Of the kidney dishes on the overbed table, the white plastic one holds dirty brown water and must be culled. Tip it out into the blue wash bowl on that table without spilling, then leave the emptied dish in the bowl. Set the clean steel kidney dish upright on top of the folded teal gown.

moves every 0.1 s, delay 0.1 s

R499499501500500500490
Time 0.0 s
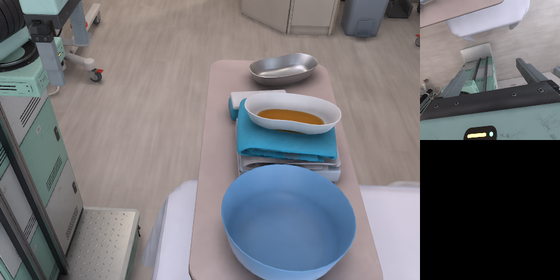C542 R447588391500600500496500400110e387496443

R502501503
R507503506499500500480
R517507512
R526510518498501500470
R537514525498502500500
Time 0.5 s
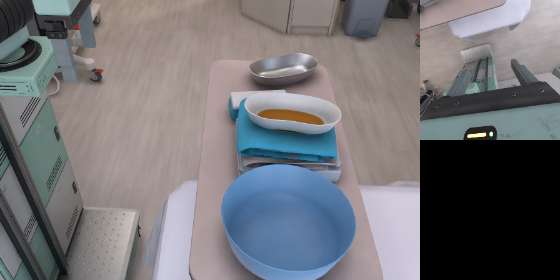C542 R453590395500600499495499400080e391496442

R545518531497502500490
R551521534497501500500
R552521535497501500490
R552521535497502500500
R553521536497502500490
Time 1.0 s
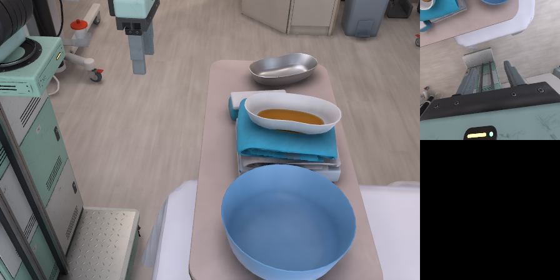C542 R477600411499600493492493401060e409498440

R553522536497502500500
R553522536497501500495
R553522536496501499500
R552521535496501499500
R552521536497502500500
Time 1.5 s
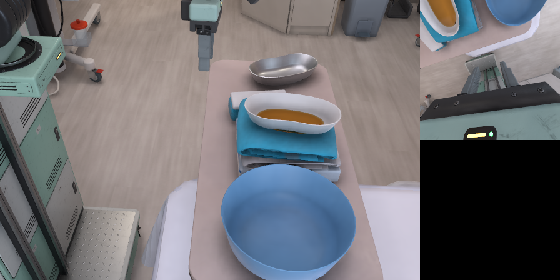C542 R504612429498599487490487401045e434506445

R552521535497502500500
R552521535497502500500
R552521535497501499500
R552522534497501500500
R552524534496502500500
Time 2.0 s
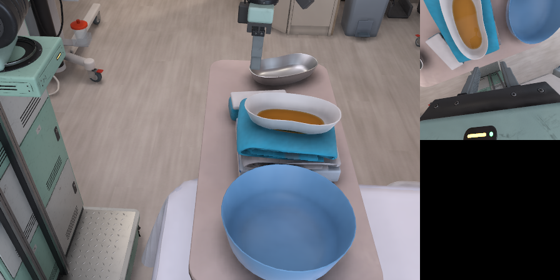C542 R530623447497598482487482403045e457523454

R550528531496502500500
R547531529497501499500
R538533521497501499500
R527532514
R516528505498501499500
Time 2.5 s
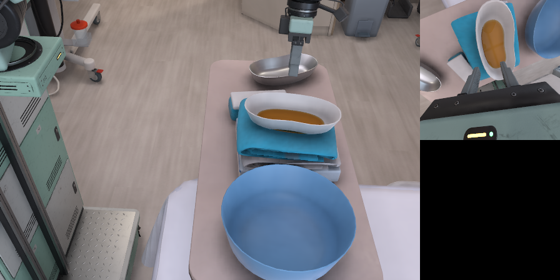C542 R551639460496597477484477404045e475549463

R507520500
R501511499
R499504499500500500500
hold
hold
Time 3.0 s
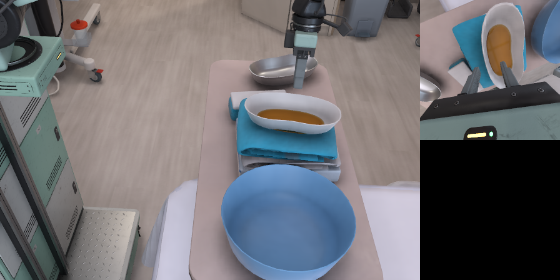C542 R553645460496597476483476404045e477554464

hold
hold
hold
R498498500
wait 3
R498501504
R498506507
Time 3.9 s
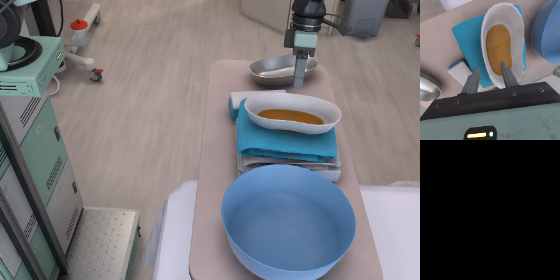C542 R553644460496597476483476404045e477554464

R497515507
R497523503
R496525499500501500500
R497522496
R498515496
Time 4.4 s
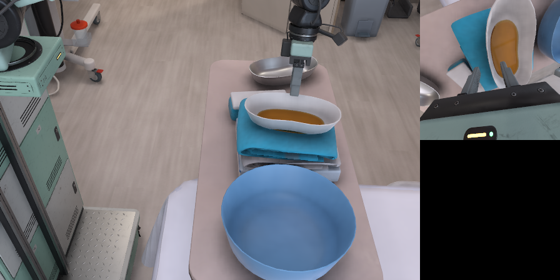C542 R552654462495597476483476405045e479558465

R499510497
R499504499
hold
hold
R499499501500500500460
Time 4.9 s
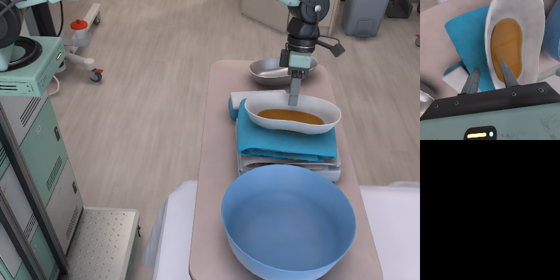C542 R552658461495597476483476405045e480560465

R499499501500500500460
R499499501500500500460
hold
R499499500500500500475
hold
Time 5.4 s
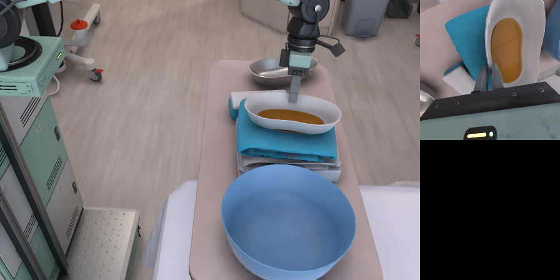C542 R552658461495597476483476405003e480560465

R499497500
R499494500
R499488500
R498482500
R499480501
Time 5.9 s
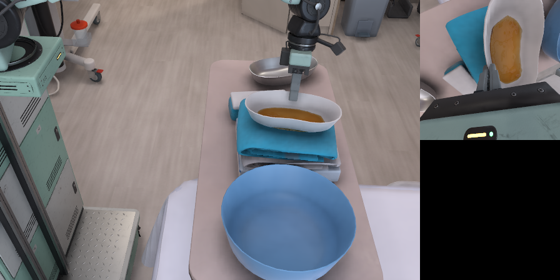C542 R552655461495597476483476404003e479558465

R499484501
R499490501
R499495500
R499498500
hold
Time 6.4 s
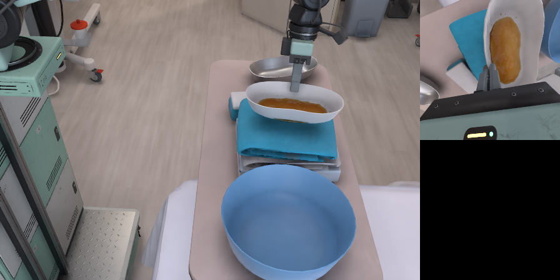C542 R552650461495597476483476404002e478555465

hold
hold
hold
hold
hold
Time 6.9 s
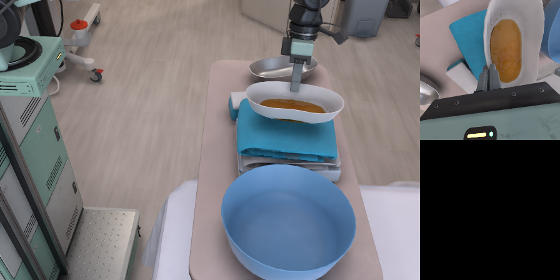C542 R552650461495597476483476404002e478555465

hold
hold
hold
hold
R498498495
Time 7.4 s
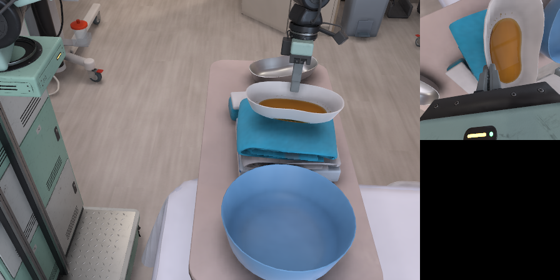C542 R552650461495597476483476404002e478555465

R498498489499501500500
R498497479499502500500
R497497472500503500500
R496496463500504500500
R495497459500505500500
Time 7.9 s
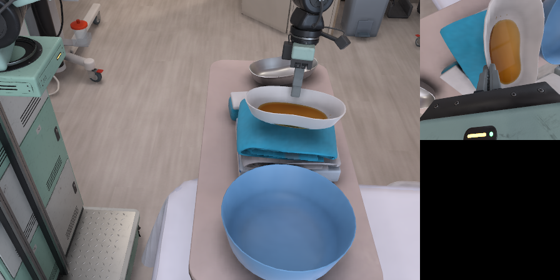C542 R551649452494597476480476405002e478553459

R495497454500506499500
R495498451500506500500
R495497448500506500500
R495497448501507499500
R496497450504507498500
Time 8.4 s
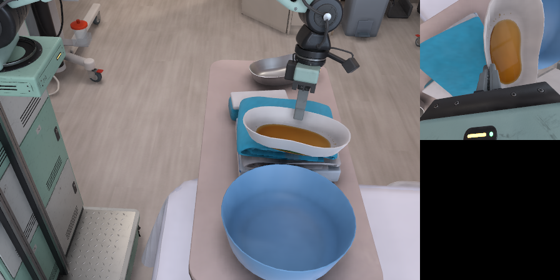C542 R550649427492597478470476408002e478552446

R496496451507507497500
R497495457512506495500
R498492462515505493500
R498491471517504492500
R499491479518503491500
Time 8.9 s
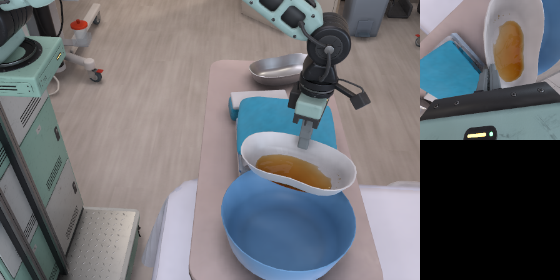C542 R549647405498600497459496409002e475550425

R499492488519501491500
R499492494519500491500
R499492497519500491500
R498492498519500491500
R497493498519500491500
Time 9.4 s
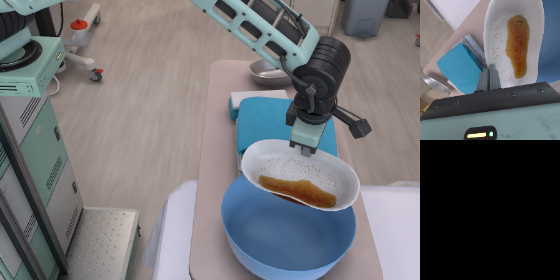C542 R549643400513595529460532414002e468550405

R496493497519500490500
R496494495519500490500
R495493493519500491500
R494494492519500491500
R494494490519500491500
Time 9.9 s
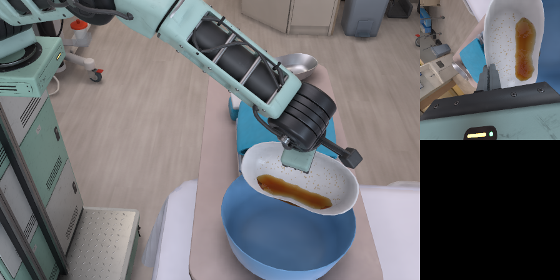C542 R548640397527577559468564431002e460557388

R493495489519500491500
R493495489519500491500
R492495488520500490500
R492496487519500490500
R492497488518500491500
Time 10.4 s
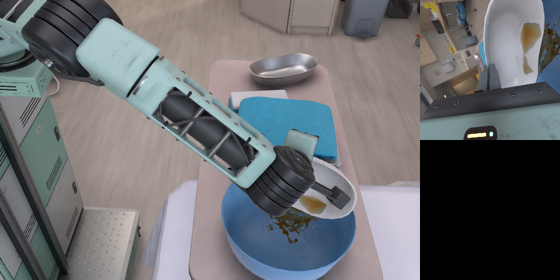C542 R545639391536548580480588457002e454573374

R493497489516500493500
R494498491512500494500
R495498494507500496500
R496499497503500498500
hold
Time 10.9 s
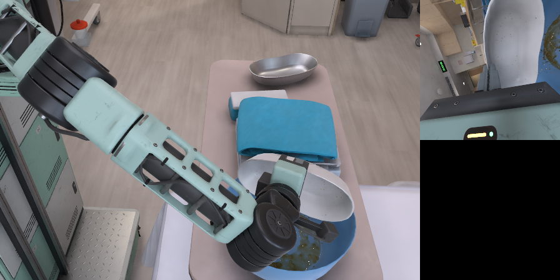C542 R542638386540526588489597476002e451585370

hold
R499498501500500500500
hold
hold
hold
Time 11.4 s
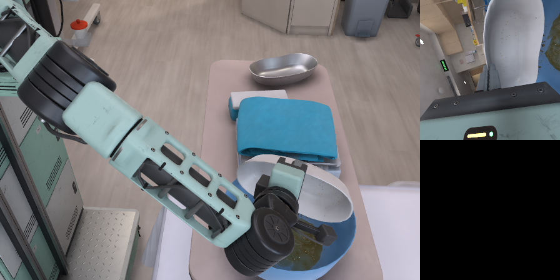C542 R542638385540526588489597477002e451585370

hold
hold
hold
hold
hold
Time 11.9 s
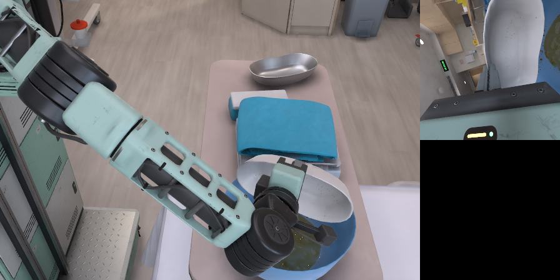C542 R542638385540526588489597477002e451585370

hold
hold
hold
hold
hold
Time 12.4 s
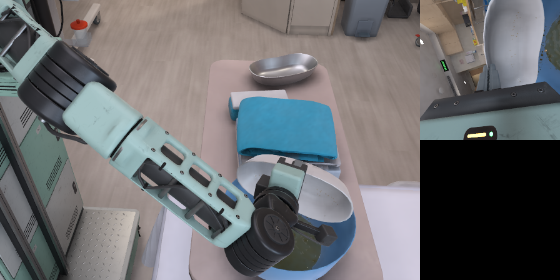C542 R542638385540526588489597477002e451585370

hold
hold
hold
hold
hold
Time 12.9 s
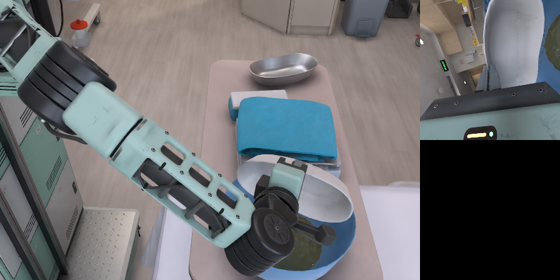C542 R542638385540526588489597477002e451585370

hold
hold
hold
hold
hold
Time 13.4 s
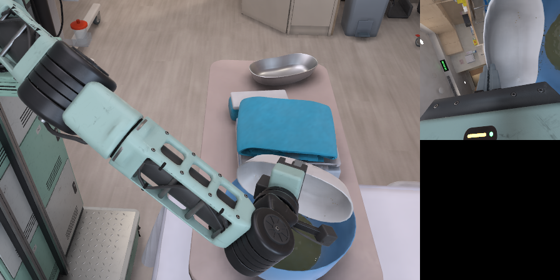C542 R542638385540526588489597477002e451585370

hold
hold
hold
hold
hold
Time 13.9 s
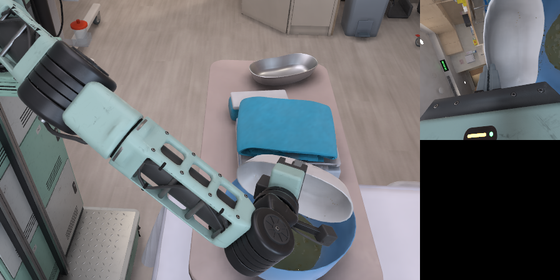C542 R542638385540526588489597477002e451585370

hold
R500499502498500501500
R500500504495500503500
R501501506489500505500
R501503507484500507500
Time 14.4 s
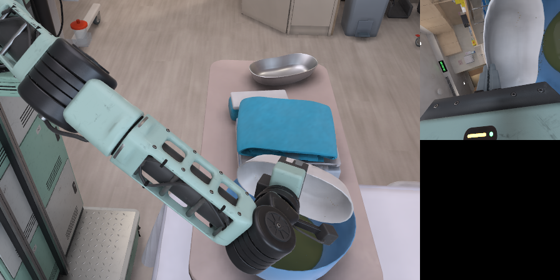C542 R543639386539530587487595473002e452581371

R502507508478500510500
R503511509475500512500
R502513508473500513500
R501516506473500513500
R501518505472500513500
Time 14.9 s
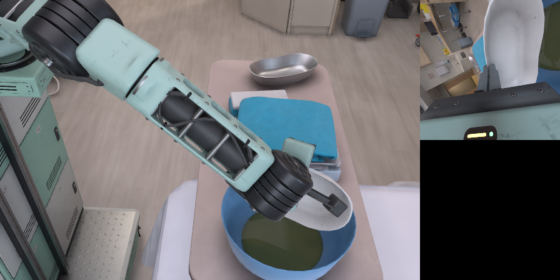C542 R544644389530568567471573439002e458562383

R501521504473500513500
R500523504472500513500
R499525503473500514500
R500526503472500513500
R500528501473500513500
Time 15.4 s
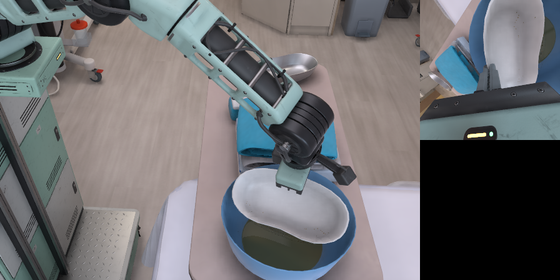C542 R545656391512595528459530414002e471557404

R498532501474500513500
R498534500476500512500
R498533500482500508500
R498529500490500504500
R498521500
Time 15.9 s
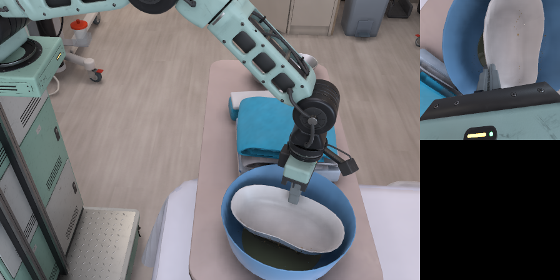C542 R545672390495599490458489410002e481567422

R499514501
R499507501
R499504501
hold
R499500501499500500500
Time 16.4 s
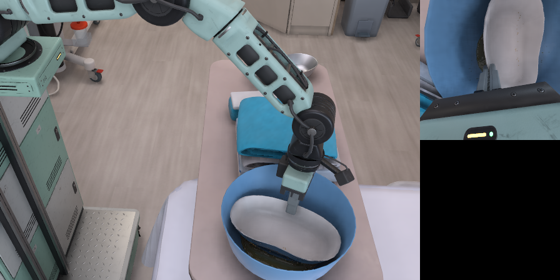C542 R545678390494599489458487410002e482571422

hold
R498499501500500500500
R498499501
hold
hold
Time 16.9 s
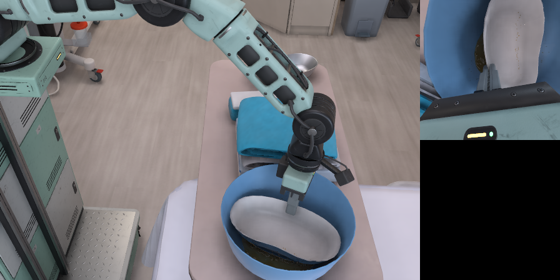C542 R544678390494599488458487410002e482571422

R499499501500500500540
R499499501500500500540
R499499501500500500540
R499499501500500499529
hold
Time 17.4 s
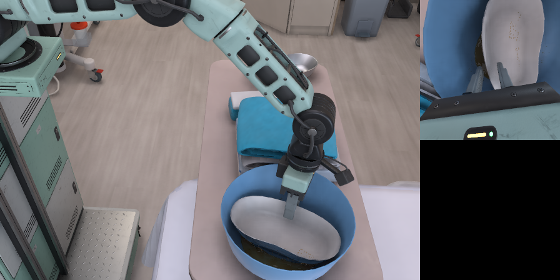C542 R544678390494599488458487410046e482571422

hold
R500494501
R501487502
R501475503
R501462505
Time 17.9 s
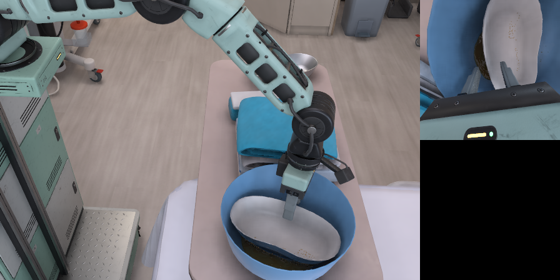C542 R545675391495599488458487410045e481568423

R502449511500499500500
R504442522502497499500
R507447538503494498500
R508462555504491497500
R509481568505490497500
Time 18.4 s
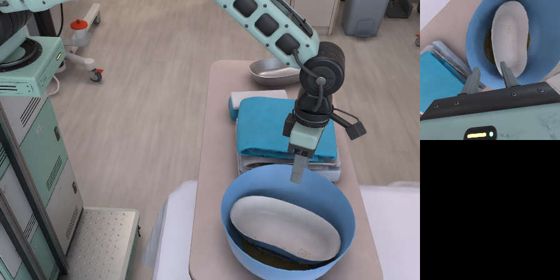C542 R547651402497600491463490407045e476550430

R509493573506489496500
R509499574506488496500
R509501574506487495500
R509501574506487495500
R509501574507487494500
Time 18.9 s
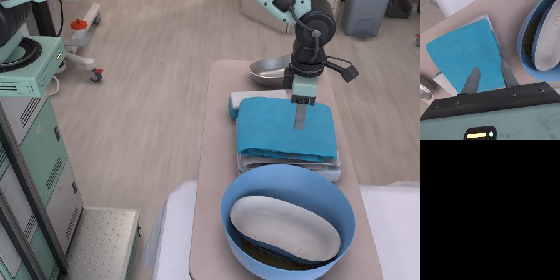C542 R551649438505600501483502401045e475546442

R509501575507486494500
R509501574507486494500
R509501575507486495500
R509501575507486495500
R508502574506487495500
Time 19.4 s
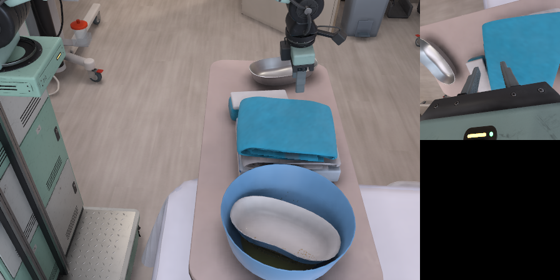C542 R556650475512598515507514401045e477549453

R508502575506487495500
R508510572506489495500
R509521565506490495500
R508533552505491496500
R506538534503493497500
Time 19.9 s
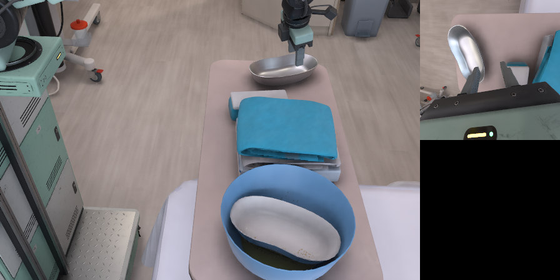C542 R560656510515595527528522407045e481564466

R504535519502496498500
R502526509502498499500
R501515504501499499500
R500506501
R499501500
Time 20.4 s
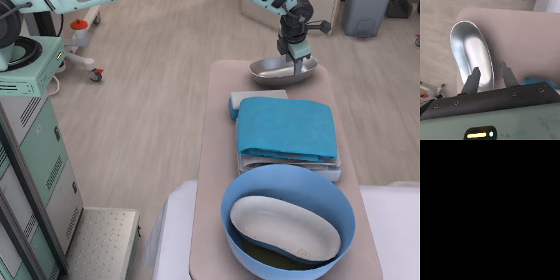C542 R561670518516594531534524409045e483575469

hold
hold
R500502501
R500507502
R501515504
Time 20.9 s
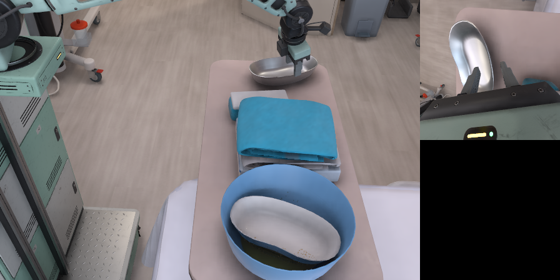C542 R561671518516594531534524409045e483577469

R503519506
R503521507
R502518507
R501512504
R501507503
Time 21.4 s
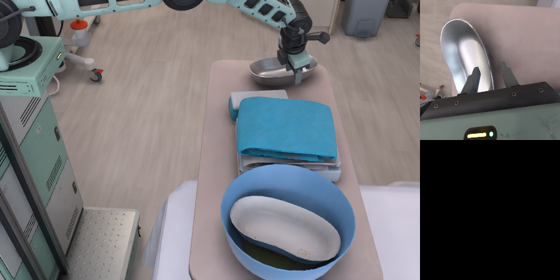C542 R563680521516594531534524409045e483588472

hold
hold
R499499500
R499499500500500500460
R499499500500499500460
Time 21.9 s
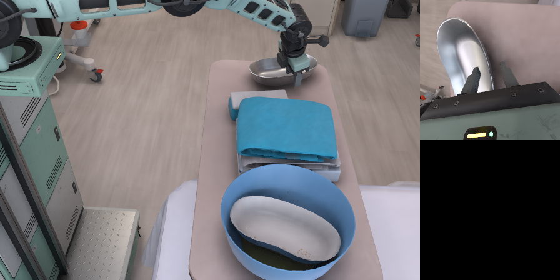C542 R563682521516594531534524409045e483590472

R499499500500499500460
hold
hold
R499499500500500500475
hold
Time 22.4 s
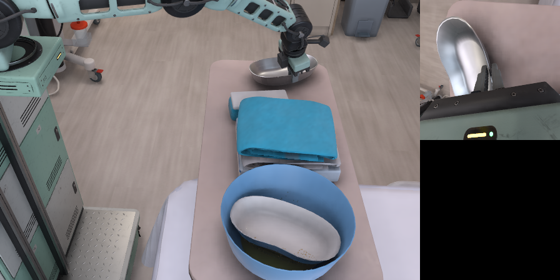C542 R563682521515594531535524409003e483590472

hold
hold
hold
R499496500
R499491500
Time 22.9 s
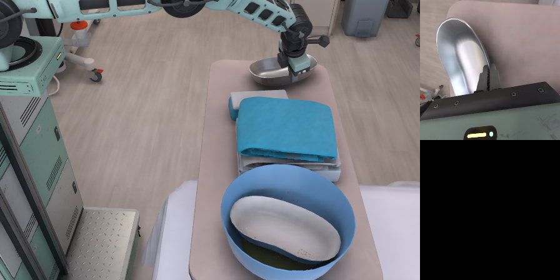C542 R563682521515594531535524409003e483590472

R499481501
R499472501
R499469501
R499475500
R499485500
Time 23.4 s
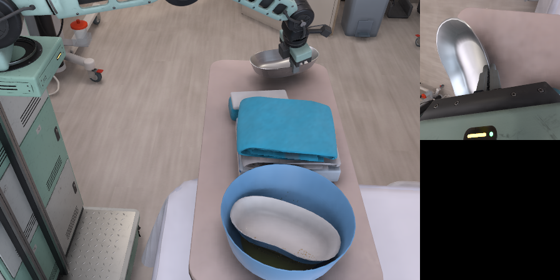C542 R563671521515594531535524409003e483580472

R499493500
R499497500
hold
hold
R499492497
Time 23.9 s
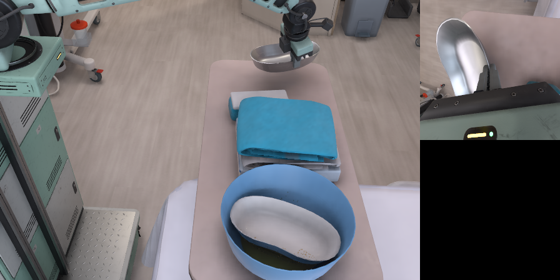C542 R563669521515594530535524409003e483579472

R498485493
R497474485
R495466477
R494460466
R493460456
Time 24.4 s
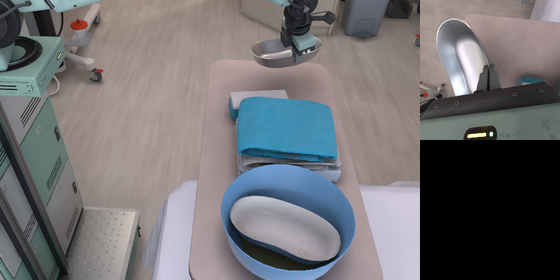C542 R562659514516594531535524409003e481565465

R491468447
R490478443
R490489439
R490495438
R490498437
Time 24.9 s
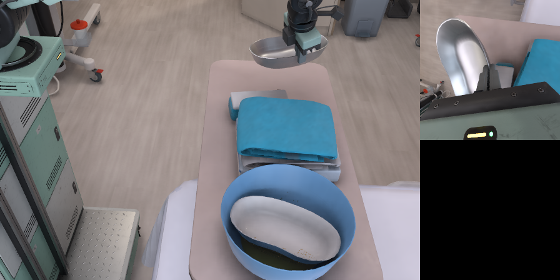C542 R559647487515594531535524409003e478550445

R490498438
R490500438
R490500438
R490503442
R491507445
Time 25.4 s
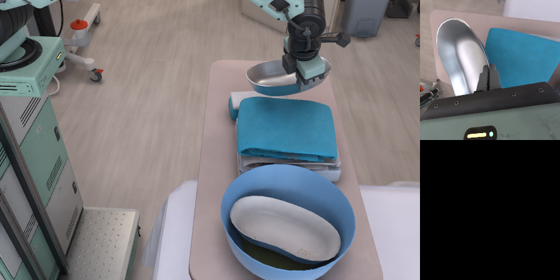C542 R555648455515594531535524409003e474547426

R493513457
R494518468
R496517484
R498514493499501500500
R499508499
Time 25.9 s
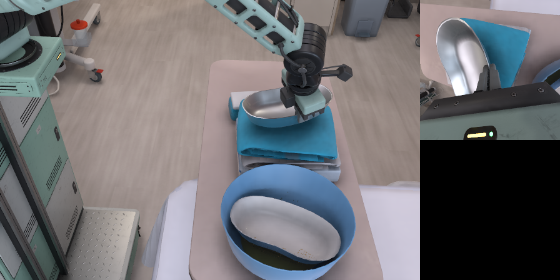C542 R553655438515594531535524409003e474552417

R499504500
R499501500
R499500501
hold
hold
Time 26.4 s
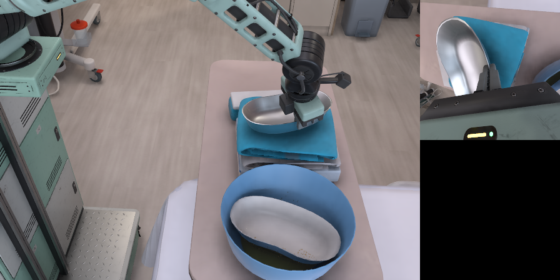C542 R553658438515594530534523409003e474552418

hold
hold
hold
hold
R499498502
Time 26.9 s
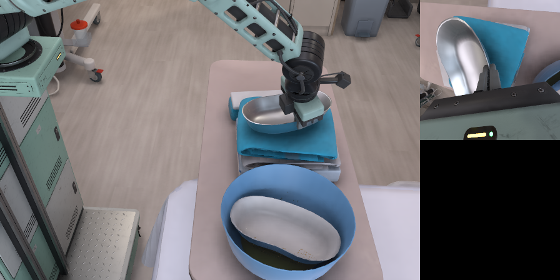C542 R553658438515594530534523409003e474552418

hold
hold
hold
R499499500500500500540
R499499500500500500540
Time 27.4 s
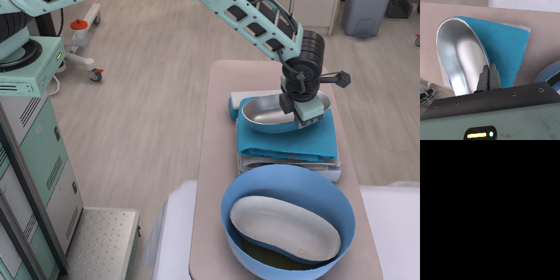C542 R553658438515594530534523409003e474552418

R499499501500500500540
R499499501500500500540
R499499501500500500531
hold
R498498500
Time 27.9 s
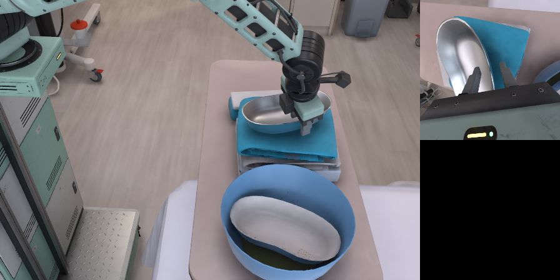C542 R553658438515594530534523409043e474552418

R498493499
R497487497
R493475495
R488465493
R481454493
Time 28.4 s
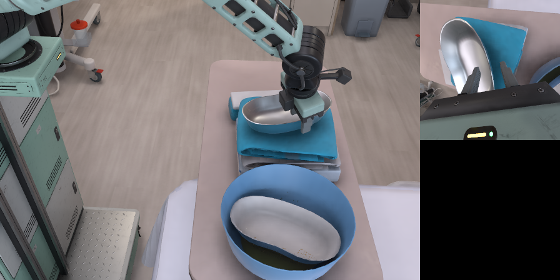C542 R551651436515594530534523409045e471546417

R476452495
R473456499
R475466502
R481476503
R487484502
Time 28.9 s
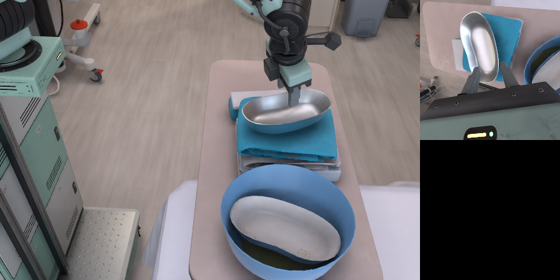C542 R540631434516594530534523409045e458529417

R493492501
hold
hold
hold
hold
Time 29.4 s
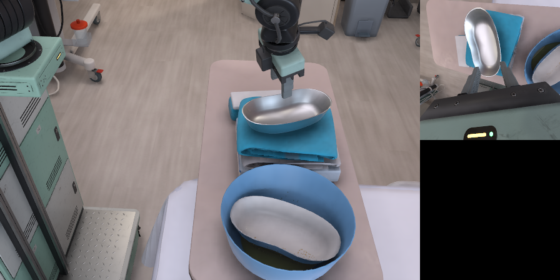C542 R538628435515594530534523409045e457528417

hold
hold
hold
hold
hold
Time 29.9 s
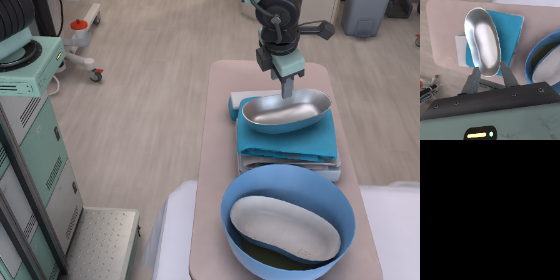C542 R538629434515594530534523409045e457528417

hold
hold
hold
hold
hold
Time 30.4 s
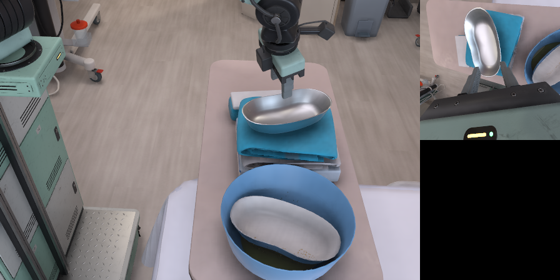C542 R538629435515594530534523409045e457528417

hold
hold
hold
hold
hold
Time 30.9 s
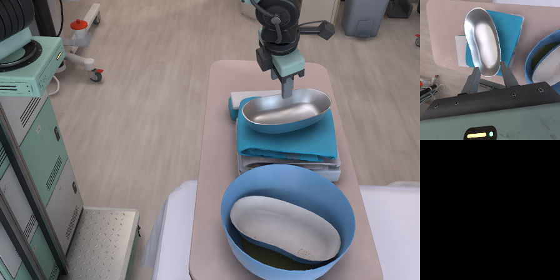C542 R538629435515594530534523409045e457528417

done
